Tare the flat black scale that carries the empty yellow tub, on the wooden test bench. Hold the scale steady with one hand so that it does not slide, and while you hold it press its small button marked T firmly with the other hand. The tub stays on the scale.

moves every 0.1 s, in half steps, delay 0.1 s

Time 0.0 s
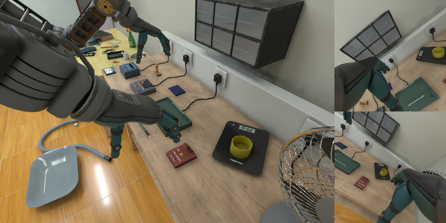C539 R482567310500600500590500544096t515488623i521606624m504606625r487607622e439460233 L481565407500600499410500456096t515512623i521394624m504394625r487393622e385556435

hold
B502500494
B508500480
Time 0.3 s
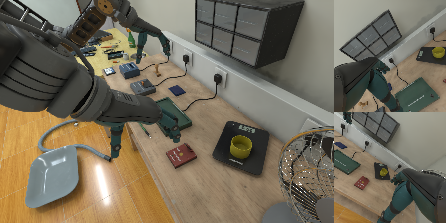C539 R482567309500600500590500544096t515488623i521606624m504606625r487607622e438460233 L481565407500600499410500457096t515512623i521394624m504394625r487393622e385556435

B516501462
B523501446
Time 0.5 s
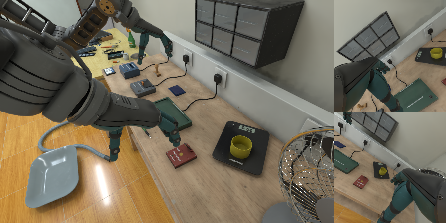C539 R482567305500600500592500540096t515488623i521606624m504606625r487607622e435460230 L486566402500600499408500461096t515512623i521394624m504394625r487393622e392556435

B526502437
B526503436
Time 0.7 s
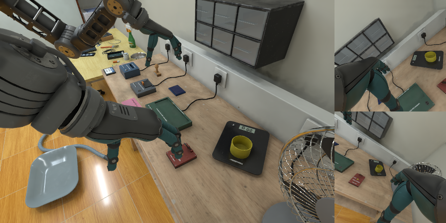C539 R483567300500600500594499534096t515488623i521606624m504606625r487607622e432460229 L493565397500600499406500467096t515512623i521394624m504394625r487393622e397556435

B523504443
B515503458
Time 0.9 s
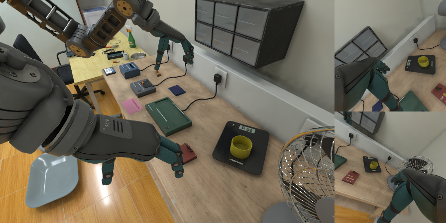C539 R482567292501600500597499525096t515488623i521606624m504606625r487607622e426460226 L501565388500600499403500475096t515512623i521394624m504394625r487393622e410556434

B506501477
hold
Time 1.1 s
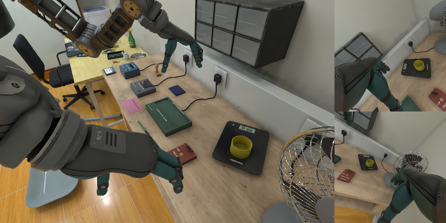C539 R482567287501600500598499520096t515488623i521606624m504606625r487607622e420460224 L506565382500600499402500481096t515512623i521394624m504394625r487393622e419556433

hold
hold
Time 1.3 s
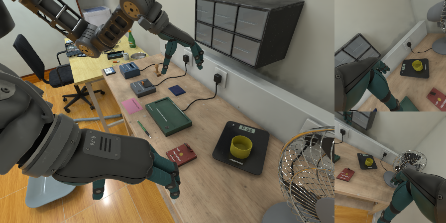C539 R481567286500600500598499520096t515488623i521606624m504606625r487607622e419460224 L505565381500600499402500481096t515512623i521394624m504394625r487393622e420556432

hold
hold
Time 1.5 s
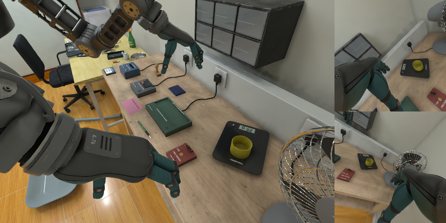C539 R481567287501600500598499520096t515488623i521606624m504606625r487607622e419460224 L505565381500600499402500481096t515512623i521394624m504394625r487393622e419556432

Lt501500500i500499500
Lt524485503i501491496m500495499r500499500
Lt552455494i502480490m500483497r499490497
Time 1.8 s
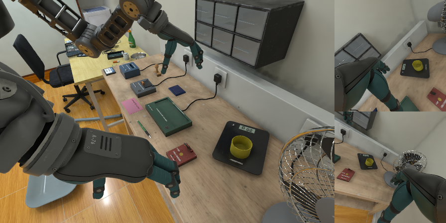C539 R481567287500600500598500520096t515488623i521606624m504606625r487607622e419460224 L505565381500600499402500481096t515512623i521394624m504394625r487393622e419556433

Lt559426475i505465475m500470490r498479491
Lt531410456i505468474m500462481r496475486
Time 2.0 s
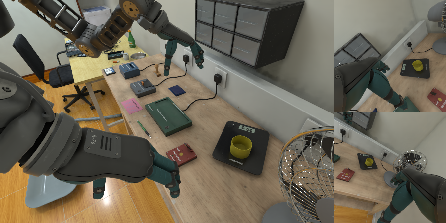C539 R481567287500600500598500520096t515488623i521606624m504606625r487607622e419460224 L505565381500600499402500481090t552488624i522383619m504383624r487387620e419556433

Lt496424457i504481482m500475486r496474481
Lt480454473m501486489
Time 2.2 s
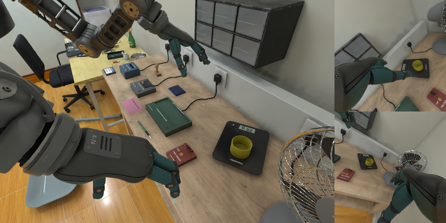C539 R481567287500600500598500520096t515488623i521606624m504606625r487607622e419460224 L505565381500600499402500481065t579444603i525365606m504364616r485374614e419556433

Lt484482490i500497497m501494494r499494495
Lt492499502i495512511m500508506r500505504
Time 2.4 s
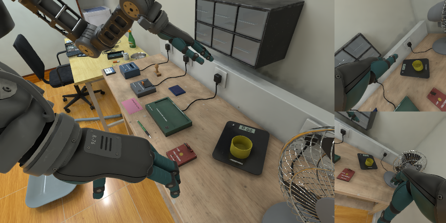C539 R481567287500600500598500520096t515488623i521606624m504606625r487607622e419460224 L505565381500600499402500481030t564401577i527360601m504351607r483358601e419556433

Lt494515510i490545526m499555520r501536519
Lt486530512i490577526m500596498r505581507
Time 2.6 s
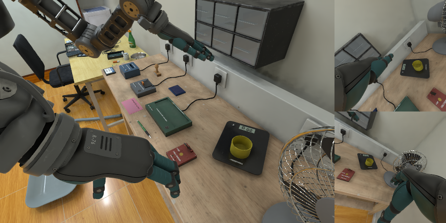C539 R481567287500600500598500520096t515488623i521606624m504606625r487607622e419460224 L505565381500600499402500481025t559401578i524365606m504355610r483363605e419556433

Lt475541506i496576513m502591463r506590472
Lt470541495i500547500m503553454r506563448
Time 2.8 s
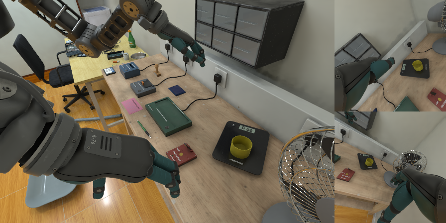C539 R481567287500600500598500520096t515488623i521606624m504606625r487607622e419460224 L505565381500600499402500481000t554412586i517400626m503404625r484396620e419556433

Lt477529495r503523456
Lt486517494i500507498
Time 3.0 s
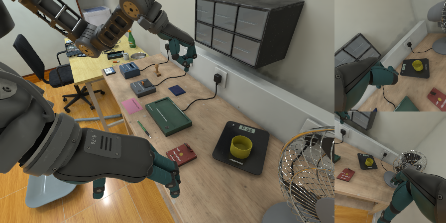C539 R481567287500600500598500520096t515488623i521606624m504606625r487607622e419460224 L505565381500600499402500481000t536438586i517444627m506454587r489456586e419556433

Lt494505498m500501494r500501494
R503502503 L503500499t498501499m500500495
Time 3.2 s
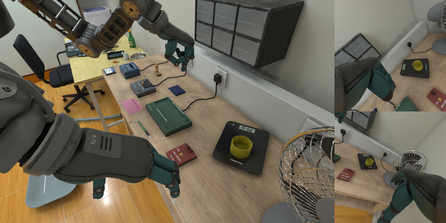C539 R481567287500600500598500520096t515488623i521606624m504606625r487607622e419460224 L505565381500600499402500481000t525454584i517449625m506457580r490460568e419556433

R510508513 L511502500501502498500t499501498i500501500e508494508
R517512522 L516502502t499501498e511490515
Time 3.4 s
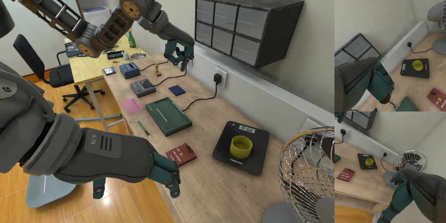C539 R481567287501600500598499520096t515488623i521606624m504606625r487607622e420461223 L506565381500600499402500481000t523455583i517451625m506457575r490460566e420555433

R518514525 L518504503500502496500e510488517
R518514525500498500500 L516504502500502496500t499500499e507490514
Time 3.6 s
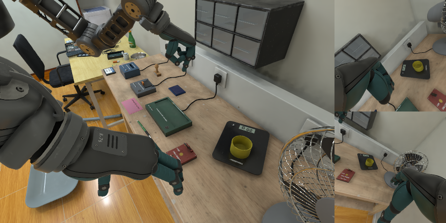C539 R482568289500600500598500520096t515488623i521606624m504606625r487607622e421464223 L507566381501600499402501482000t522456581i517452625m506457575r490460566e421555434

R519514523 L516504502e508490512
R520512525 L516502502502502496500e509490510
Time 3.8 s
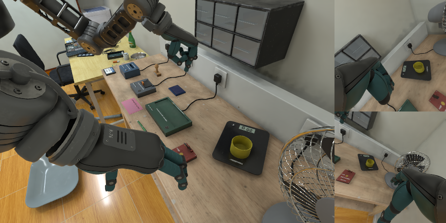C539 R485570292500600500598500520096t515488623i521606624m504606625r487607622e423473221 L509566381503600499402503483000t522456580i517452625m506457575r490460566e422553436

R519512527 L516504502502504496500e508490512
R519514523 L516504502500504496500e506490511
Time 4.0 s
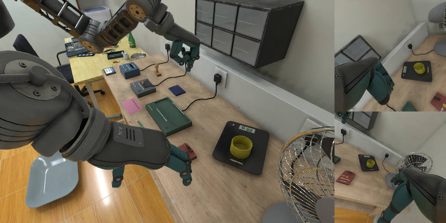C539 R487571295501600500598499521096t515488623i521606624m504606625r487607622e423482219 L511566382504600500401504484000t521456580i517452625m506457575r490460566e423552437

R520514519e440688493 L517504505e506490511
R520512519e446682515 L516504502499502497500e509490510
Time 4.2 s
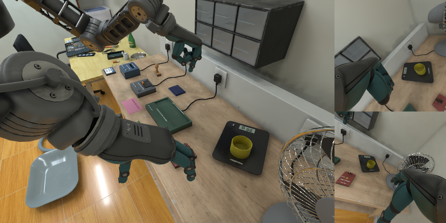C539 R489572297501600500598499520096t515488623i521606624m504606625r487607622e416501218 L513567382505600500401505485000t521456580i517452625m506457575r490460566e424551438

R523510527500498500500e477640529 L517504501500502496500e509492510
R523512527e498598532 L519502501500504496500
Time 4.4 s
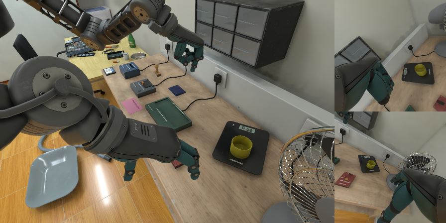C539 R491573298501600500598499520096t515488623i521606624m504606625r487607622e414509219 L514567382505600500401505485000t521456580i517452625m506457575r490460566e424550438

R523512527500498500500 L518502503500504496500
R524512525 L519502501
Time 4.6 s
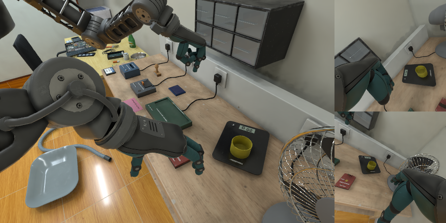C539 R494575301500600500598500521096t515488623i521606624m504606625r487607622e414523224 L516568382507600499401507487000t521456580i517452625m506457575r490460566e425549439

R540516534e522574546 L528506505500504494500
R562522549500498500500e538590570 L542508504501506492500
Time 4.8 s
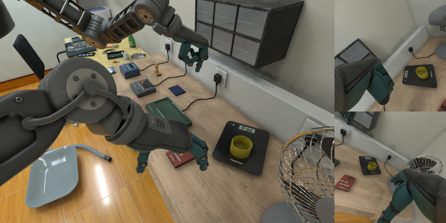C539 R496576304500600500598500521096t515488623i521606624m504606625r487607622e416529228 L518568382508600499401508487000t521456580i517452625m506457575r490460566e426549439

R582526564 L553512509502508490500
R589524567500496500500 L557510508501508487500
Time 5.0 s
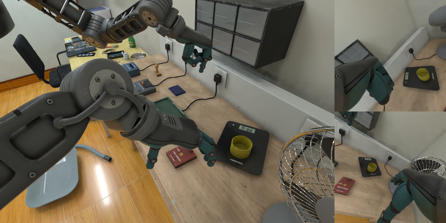C539 R503579309500600500598500522096t515488623i521606624m504606625r487607622e422539236 L523569383511599500401511490000t521456580i517452625m506457575r490460566e427548439

R591522561 L558512507501508487500
R593520558 L556510506501508487500
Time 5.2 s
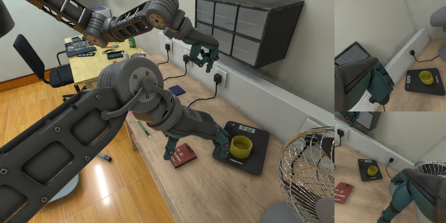C539 R512581315499600500597501523096t515488623i521606624m504606625r487607622e429544245 L529570384516599500401515493000t521456580i517452625m506457575r490460566e428547438

R598516551499498497500 L556510506501508487500
R599514547 L555514508501508487500
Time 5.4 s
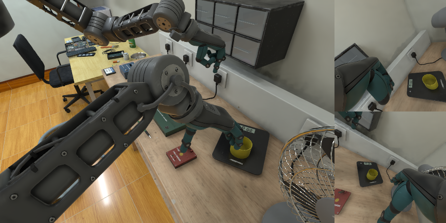C539 R519583320499600500597501523096t515488623i521606624m504606625r487607622e433546249 L533571384518598500402518495000t521456580i517452625m506457575r490460566e429546438

R601514544501498498500 L557512508501508487500
R602512542 L557512508501510487500
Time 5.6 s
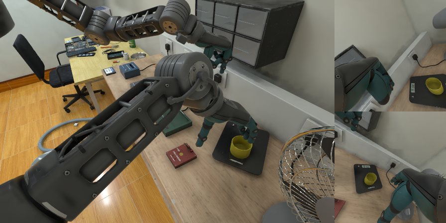C539 R532584326499600499597501524096t515488623i521606624m504606625r487607622e443547262 L541573385523597500403523498000t521456580i517452625m506457575r490460566e431544436

R600510535501498498500 L555510508500508489500
R598508530 L551510508500508489500
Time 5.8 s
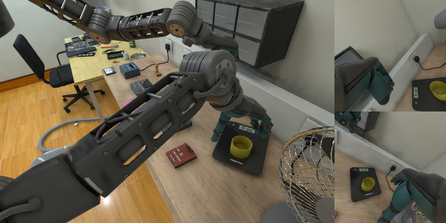C539 R542586330499600500597501524096t515488623i521606624m504606625r487607622e449546270 L547574386527596499404527502000t521456580i517452625m506457575r490460566e433542435

R589508521 L545510506499506491500
R572506514501500498500 L537508504499506491500
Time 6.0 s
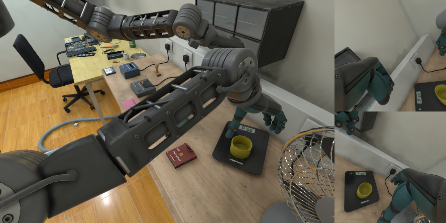C539 R550586332499600500597501525096t515488623i521606624m504606625r487607622e452545274 L551574386529596499405530504000t521456580i517452625m506457575r490460566e434542434

R551506508 L527506503500504494500
R534504501 L516504502500502496500
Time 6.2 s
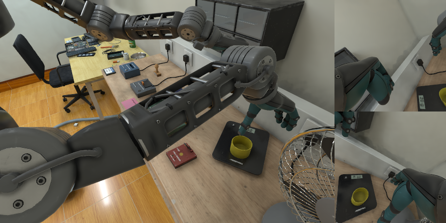C539 R557587334499600500597501525096t515488623i521606624m504606625r487607622e457542280 L555575387532595498405532505000t521456580i517452625m506457575r490460566e436540433

R520502499 L509502499499502497500
hold
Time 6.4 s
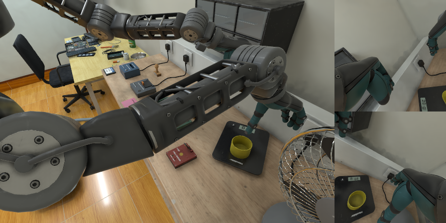C539 R561587335500600500597500525096t515488623i521606624m504606625r487607622e459540283 L557576387534594498406534506000t521456580i517452625m506457575r490460566e437539432

hold
hold
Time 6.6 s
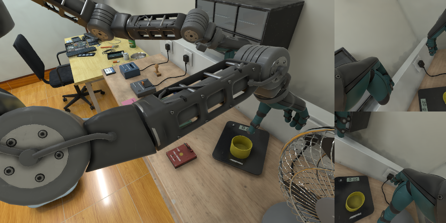C539 R562587335500600500597500525096t515488623i521606624m504606625r487607622e460540283 L557576387534594497406534507000t521456580i517452625m506457575r490460566e437539432

hold
hold
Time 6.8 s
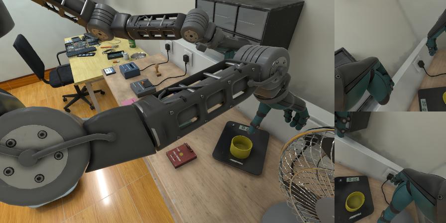C539 R562587334500600500597500525096t515488623i521606624m504606625r487607622e460540283 L557576387534594497406534507000t521456580i517452625m506457575r490460566e437539432

L499500502
hold
L499500502
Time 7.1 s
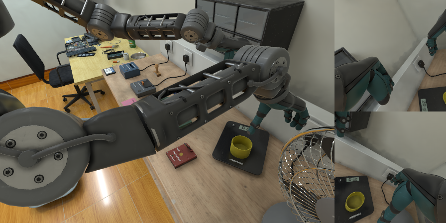C539 R562587334500600500597500525096t515488623i521606624m504606625r487607622e460540283 L557576387534594497406534507000t521456580i517452625m506457575r490460566e437539432

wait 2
R500502500 L500502500
R500508500e503504497 L500508500e502504505
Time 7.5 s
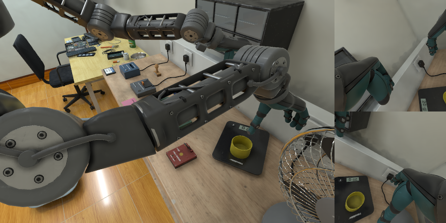C539 R562587334500600500597500525096t515488623i521606624m504606625r487607622e460540283 L557576387534594497406534507000t521456580i517452625m506457575r490460566e437539432

R500520500e503516497 L500520500e502516505
R500532500e502532496 L500532500e501532503
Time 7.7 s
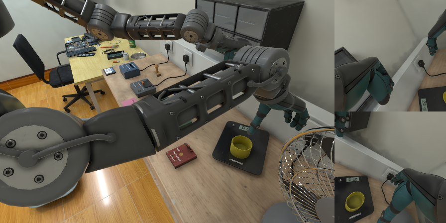C539 R562588334500600500597500525096t515488623i521606624m504606625r487607622e460541283 L557577387534594497406534507000t521456580i517452625m506457575r490460566e437540432

R498546499e500542500 L498544499e500544500
R500556500e499548502 L498556499e499548497
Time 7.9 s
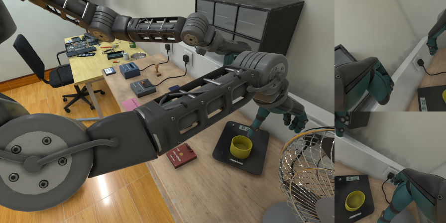C539 R562592334500600500597500525096t515488623i521606624m504606625r487607622e460545283 L557581387534594497406534507000t521456580i517452625m506457575r490460566e437545432

R500556500e498548504 L500556500e499548497
R499548502e499546502 L500550500e501546498
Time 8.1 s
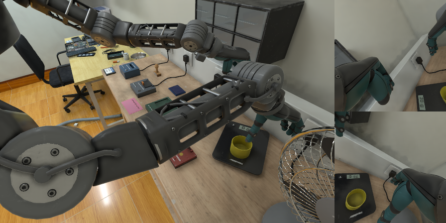C539 R562596334500600500597500525096t515488623i521606624m504606625r487607622e460548283 L557585387534594497406534507000t521456580i517452625m506457575r490460566e437547432

R500542500e500544500 L502542501e500544500
R500544500e500544500 L500544500e500544500
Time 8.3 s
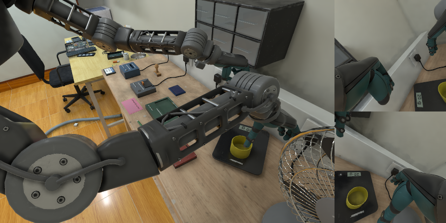C539 R562602334500600500597500525096t515488623i521606624m504606625r487607622e460553283 L557590387534594497406534507000t521456580i517452625m506457575r490460566e437552432

R500542500e500544500 L500542500e500544500
R500542500e500544500 L500542500e500544500
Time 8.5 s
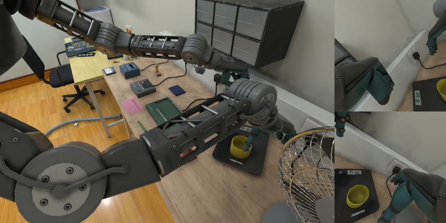C539 R562606334500600500597500525096t515488623i521606624m504606625r487607622e460557283 L557595387534594497406534507000t521456580i517452625m506457575r490460566e437556432

R500542500e500544500 L500542500e500544500
R500544500e500542500 L500544500e500544500
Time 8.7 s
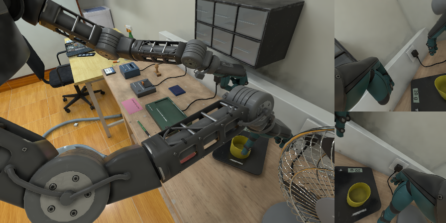C539 R562611334500600500597500525096t515488623i521606624m504606625r487607622e460564283 L557600387534594497406534507000t521456580i517452625m506457575r490460566e437563432

R500542500e500542500 L500542500e500542500
R500542500e500542500 L500542500e500542500
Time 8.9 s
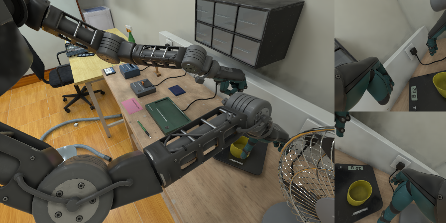C539 R562615334500600500597500525096t515488623i521606624m504606625r487607622e460566283 L557603387534594497406534507000t521456580i517452625m506457575r490460566e437565432

R500542500e500542500 L500542500e500542500
R500540500e500542500 L500542500e500542500
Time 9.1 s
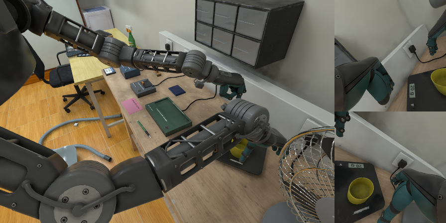C539 R562619334500600500597500525096t515488623i521606624m504606625r487607622e460570283 L557607387534594497406534507000t521456580i517452625m506457575r490460566e437569432

R500538500e501542498 L500538500e501542503
R500530500e503540497 L500530500e503540503
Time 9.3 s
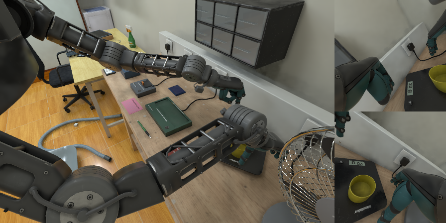C539 R562623334500600500597500525096t515488623i521606624m504606625r487607622e460574283 L557612387534594497406534507000t521456580i517452625m506457575r490460566e437574432

R500518500e502526496 L500516500e501526503
Re500510500 Le502510501
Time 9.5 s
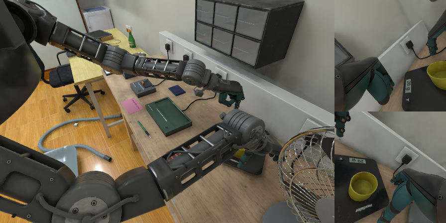C539 R562627334500600500597500525096t515488623i521606624m504606625r487607622e460580283 L557616387534594497406534507000t521456580i517452625m506457575r490460566e437579433

hold
hold
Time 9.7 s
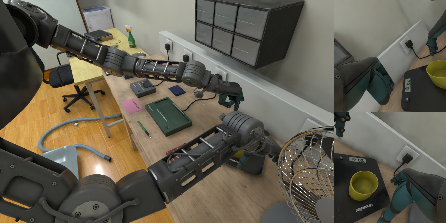C539 R562627334500600500597500525096t515488623i521606624m504606625r487607622e460580283 L557616387534594497406534507000t521456580i517452625m506457575r490460566e437579433

hold
hold
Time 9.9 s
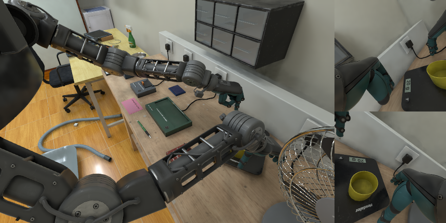C539 R562627334500600500597500525096t515488623i521606624m504606625r487607622e460580283 L557616387534594497406534507000t521456580i517452625m506457575r490460566e437579433

R508524497t500505501i500495501m500494500r500494500 L500504500
R516546493t500511501i500488501m500488500r500488500 L500506500
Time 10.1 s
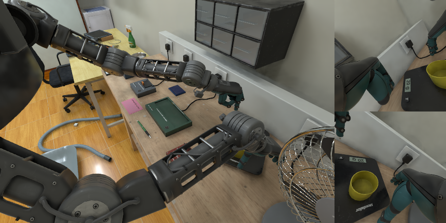C539 R562627334500600500597500525096t515488623i521606624m504606625r487607622e460580283 L557616387534594497406534507000t521456580i517452625m506457575r490460566e437579433

R511552494t500512501i500486501m500488500r500488500 L500510500
R505542498t500513500i500488500m500488500r500488500 L503512499
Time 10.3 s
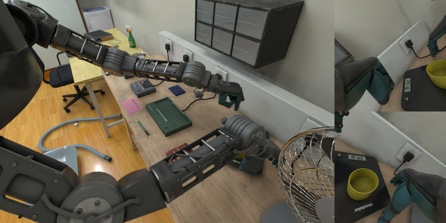C539 R564633334500600500597500525087t515496624i521597626m504598625r488598622e460580285 L557616387534594497406534507000t521456580i517452625m506457575r490460566e437579432

R500528500t500512500i500489500m500488500r500488500 L503516497
R500516500t500512500i500489500m500488500r500488500 L503518499
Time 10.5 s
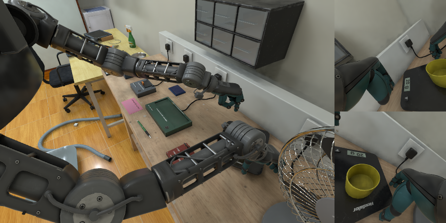C539 R564637334500600500597500525073t515503624i521590626m504591625r488592622e460580287 L557618387534594497406534507000t521456580i517452625m506457575r490460566e437579431

Rt500513500i500489500m500488500r500488500 L502520501
R500502500t500499500i500502500m500488500r500488500 L503520499
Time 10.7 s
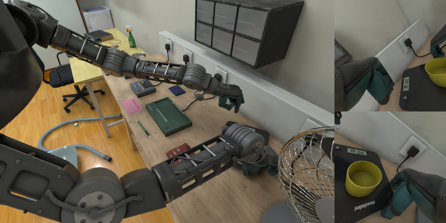C539 R564638333500600500597500525061t514508624i521584626m504584625r488584622e460580287 L558620387534594497406534507000t521456580i517452625m506457575r490460566e437579431

Rt501499500i500500499m500492500r500492500 L503522499
Rt502503500i500498500m500502500r500499500 L503520499502500501500
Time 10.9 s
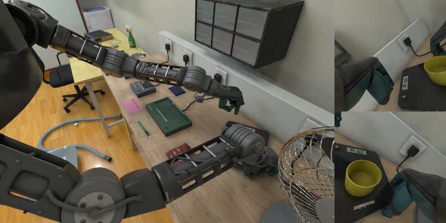C539 R564638333500600500597500525056t514510624i521583626m504578625r488578622e460580287 L558621387534594497406534507000t521456580i517452625m506457575r490460566e437580430

Rt502505500i500495500 L502518501
Rt501507500i500494500m500504500r500501500 L501514498
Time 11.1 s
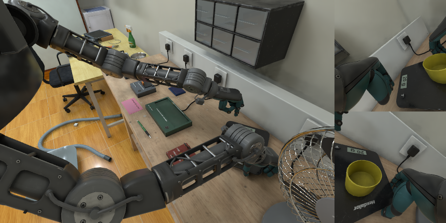C539 R564638333500600500597500525057t514509624i521584625m504577625r488575622e460580287 L558624387534594498406534507000t521456580i517452625m506457575r490460566e437580429

L500512500
hold
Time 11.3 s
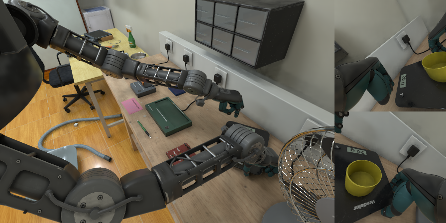C539 R564638333500600500597500525056t514510624i521583625m504579625r488576622e460580287 L558625386534594498406534507000t521456580i517452625m506457575r490460566e437580428

L502502501
hold
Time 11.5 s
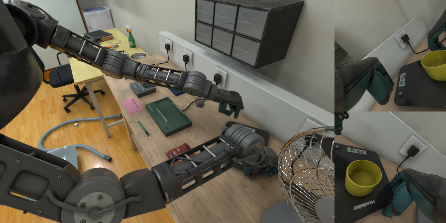C539 R564638333500600500597500525056t514510624i520583625m504579625r488576622e460580287 L558626386534594498406534507000t521456580i517452625m506457575r490460566e437580428

hold
hold
L499514502
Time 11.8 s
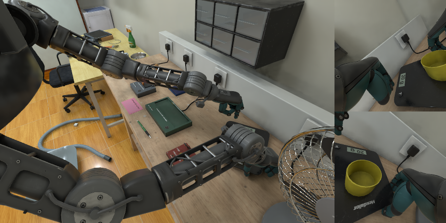C539 R564638333500600500597500525056t514510624i520583625m504579625r488576622e460580287 L558626386534594498406534507000t521456580i517452625m506457575r490460566e437580428

L501528503499498497500
L499536502
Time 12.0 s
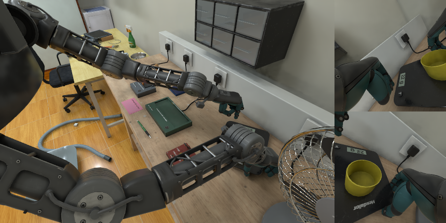C539 R564638333500600500597500525055t514510624i520583625m504579625r488576622e460580287 L558627387534594498406534507000t521456580i517452625m506457575r490460566e437580428

L500534500
L499532502
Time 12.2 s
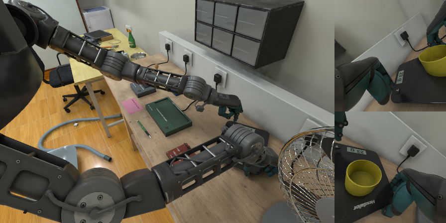C539 R564638333500600500597500525055t514511624i520583625m504579625r488576622e460580287 L558631387535594498406535506000t521456580i517452625m506457575r490460566e437581427

L499528502
L499522502
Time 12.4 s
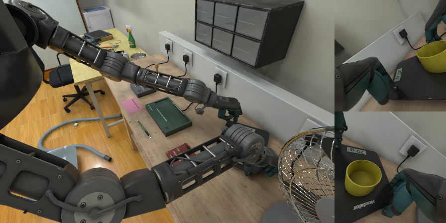C539 R564638333500600500597500525055t514511624i520583625m504579625r488576622e460580287 L558635387535594498407535506000t521456580i517452625m506457575r490460566e437581425

L500518500
hold
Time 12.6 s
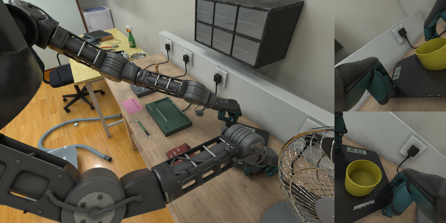C539 R564638333500600500597500525055t514511624i520583625m504579625r488576622e460580287 L559636387535594497407535506000t521456580i517452625m506457575r490460566e437581424

hold
L497510501501500503500
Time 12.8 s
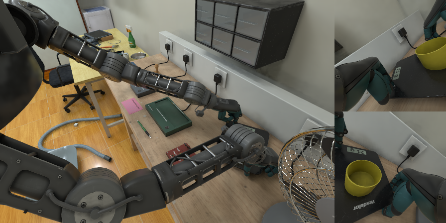C539 R564638333500600500597500525055t514511624i520582625m504579625r488576622e460580287 L559636387535593497407536506000t521456580i517452625m506457575r490460566e437581424

hold
hold
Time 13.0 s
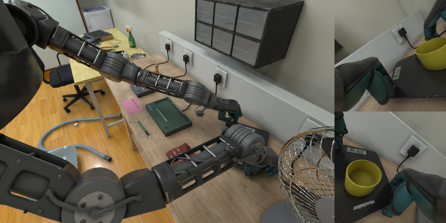C539 R564638333500600500597500525055t514511624i520582625m504579625r488576622e460580287 L559636387535594498407535506000t521456580i517452624m506457575r490460566e437581424

hold
L497494501
L497476501
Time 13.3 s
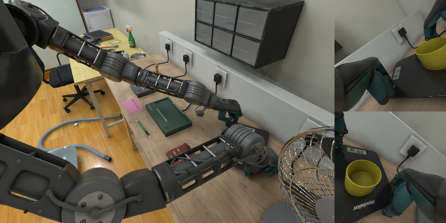C539 R564638333500600500597500525055t514511624i520582625m504579625r488576622e460580287 L559635387535594498406535506000t521456580i517452625m506457575r490460566e437581424

R499500502t502506500m500498500r500499500 L497456501i500501500
L499446502
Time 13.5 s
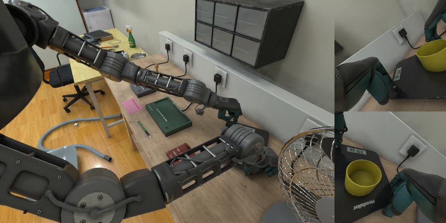C539 R564638333500600500597500525054t514511624i520582625m504579625r488576622e460580287 L558631387534594498406535506000t521456580i517452625m506457575r490460566e437581426

L499446502e503492525
L502452501
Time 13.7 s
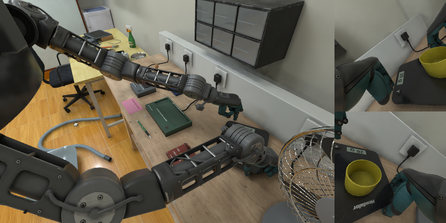C539 R564638333500600500597500525053t514512624i520582625m504577625r488575622e460580287 L558626387534594498406535506000t521456580i517453624m506457575r490460566e437580428

L502458501
L500466500
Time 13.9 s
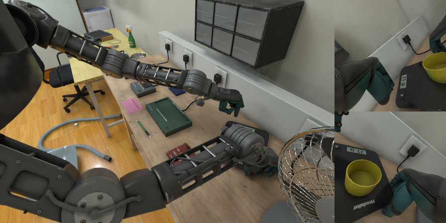C539 R564638333500600500597500525053t514512624i520582625m504577625r488575622e460580287 L559622387534594498406534506000t521456580i517453624m506457575r490460566e437579430

L500472500
L499480502
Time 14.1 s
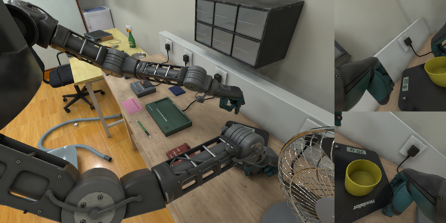C539 R564638333500600500597500525053t514512625i520582625m504577625r488575622e460580287 L558619387534594498406534506000t521456580i517453624m506457575r490460566e437579430

L500486500
L499492502
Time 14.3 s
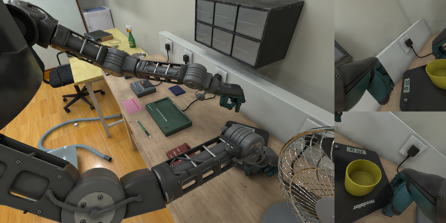C539 R564638333500600500597500525053t514512625i520582625m504577625r488575622e460580287 L558617387534594498406535506000t521456580i517453624m506457575r490460566e438579431

hold
hold
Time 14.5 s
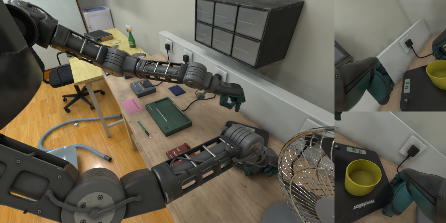C539 R564638333500600500597500525053t514512625i520582625m504577625r488575622e460580287 L558617387534594498406534506000t521456580i517453624m506457575r490460566e438579431

L500500500
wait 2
Rt501502500i500498500 L499492502
R499498502t501500500i500499500 L496484505
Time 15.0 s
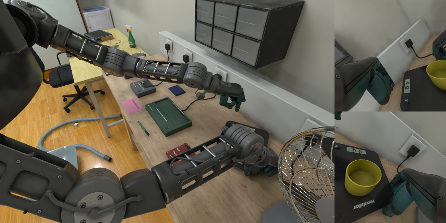C539 R564638333500600500597500525053t514512625i520582625m504577625r488575622e460580287 L558617387534594498406534506000t521456580i517453624m506457575r490460566e438579431

R499490502t500498500i500502500m500502500r500502500 L489470511
R499476502t500496500i500504500m500505500r500505500 L479464515
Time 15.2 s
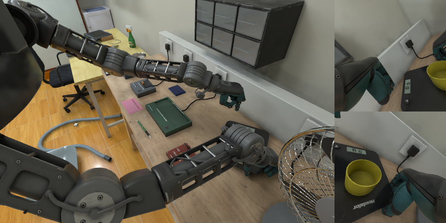C539 R564638333500600500597500525054t514511625i520583625m504577625r488575622e460580286 L558615387534594498406535506000t521456580i517453624m506457575r490460566e437579433

R497454501t501490500i500511500m500514500r500515500 L466458514
R490434498t502480499i500519500m500522500r500521500 L453462513
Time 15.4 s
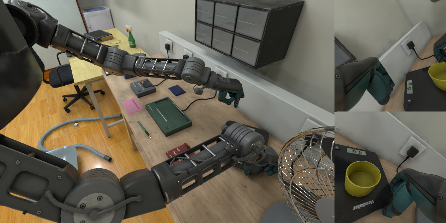C539 R564635334500600500597500525059t513509625i520585625m504580625r488578622e460580285 L555611389535594498406535506000t521456580i517453624m506457575r490460566e435580436

R473416497499500502500t501484500i501515500r500518500 L446466510
R456408497i501507499r500513499 L442472509e469514544
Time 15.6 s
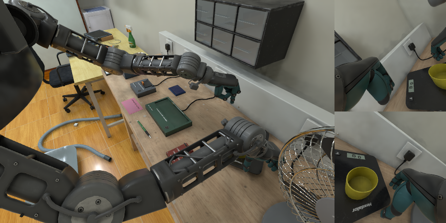C539 R563630334500600500597500525076t514501625i520595626m504590626r488589622e460580284 L552607390535594498406535506000t521456580i517453624m506457575r490460566e434581438

R436416497t500499500 L445478508
R425434497 L449484507
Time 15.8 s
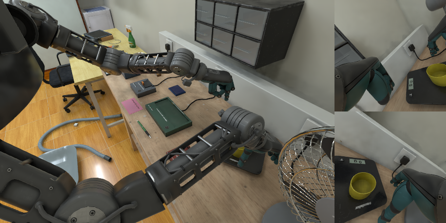C539 R559620333500600500597500525095t515491624i521602626m504600626r488598622e459580279 L546604391535594498406535506000t521456580i517453624m506457575r490460566e431582443

R430462497t500501500i500502499r500501500 L462490504
R451480497 L475494503
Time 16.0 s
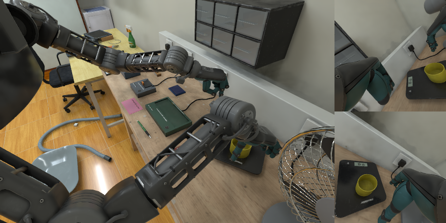C539 R550612333500600500597500525092t515492624i521597627m504601625r487601621e455582272 L540602392535594498406535506000t521456580i517453624m506457575r490460566e427584447

R477492499 L490496503
hold
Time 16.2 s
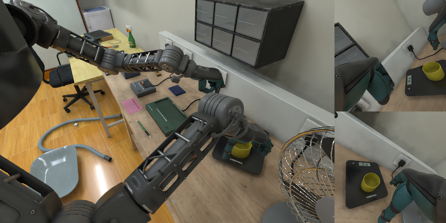C539 R546611333500600500597500525091t515493624i521597627m504601625r487602621e454582271 L538602392534594498406535506000t521456580i517453624m506457575r490460566e426585447

R498500499 L500500500
hold
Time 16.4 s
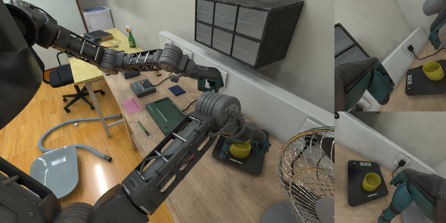C539 R545610333500600500597500525091t515493624i521597627m504601625r487602621e453583270 L538602392534594498406534506000t521456580i517453624m506457575r490460566e426585448

hold
hold
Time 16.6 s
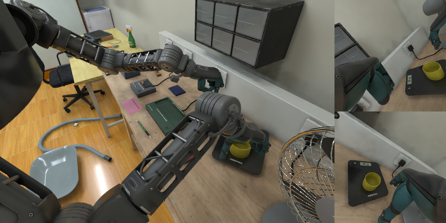C539 R545610333500600500597500525091t515493624i521597627m504601625r487602621e453583270 L537602392534594498406534506000t521456580i517453624m506457575r490460566e426585448

hold
hold
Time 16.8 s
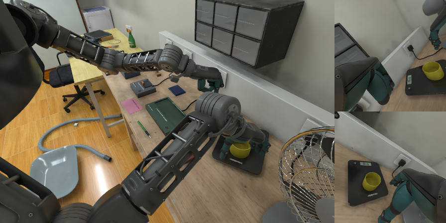C539 R545610333500600500597500525091t515493624i521597627m504601625r487602621e453583270 L537602392534594498406534506000t521456580i517453624m506457575r490460566e426585448

hold
hold
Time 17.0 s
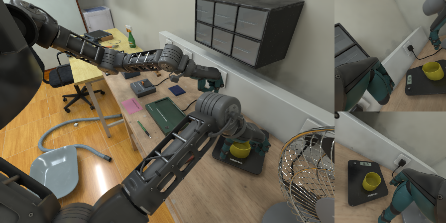C539 R545610333500600500597500525091t515493624i521597627m504601625r487602621e453583270 L537602392534594498406534506000t521456580i517453624m506457575r490460566e426585448

hold
hold
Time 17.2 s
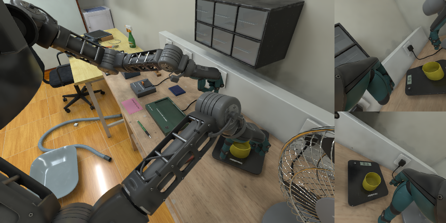C539 R545610333500600500597500525091t515493624i521597627m504601625r487602621e453583270 L537602392534594498406534506000t521456580i517453624m506457575r490460566e426585448

hold
hold
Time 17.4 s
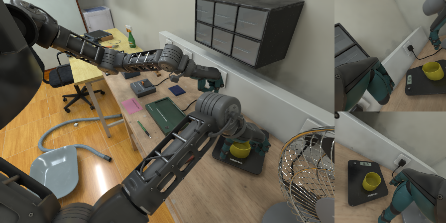C539 R545610333500600500597500525091t515493624i521597627m504601625r487602621e453583270 L537602392534594498406534506000t521456580i517453624m506457575r490460566e426585448

done
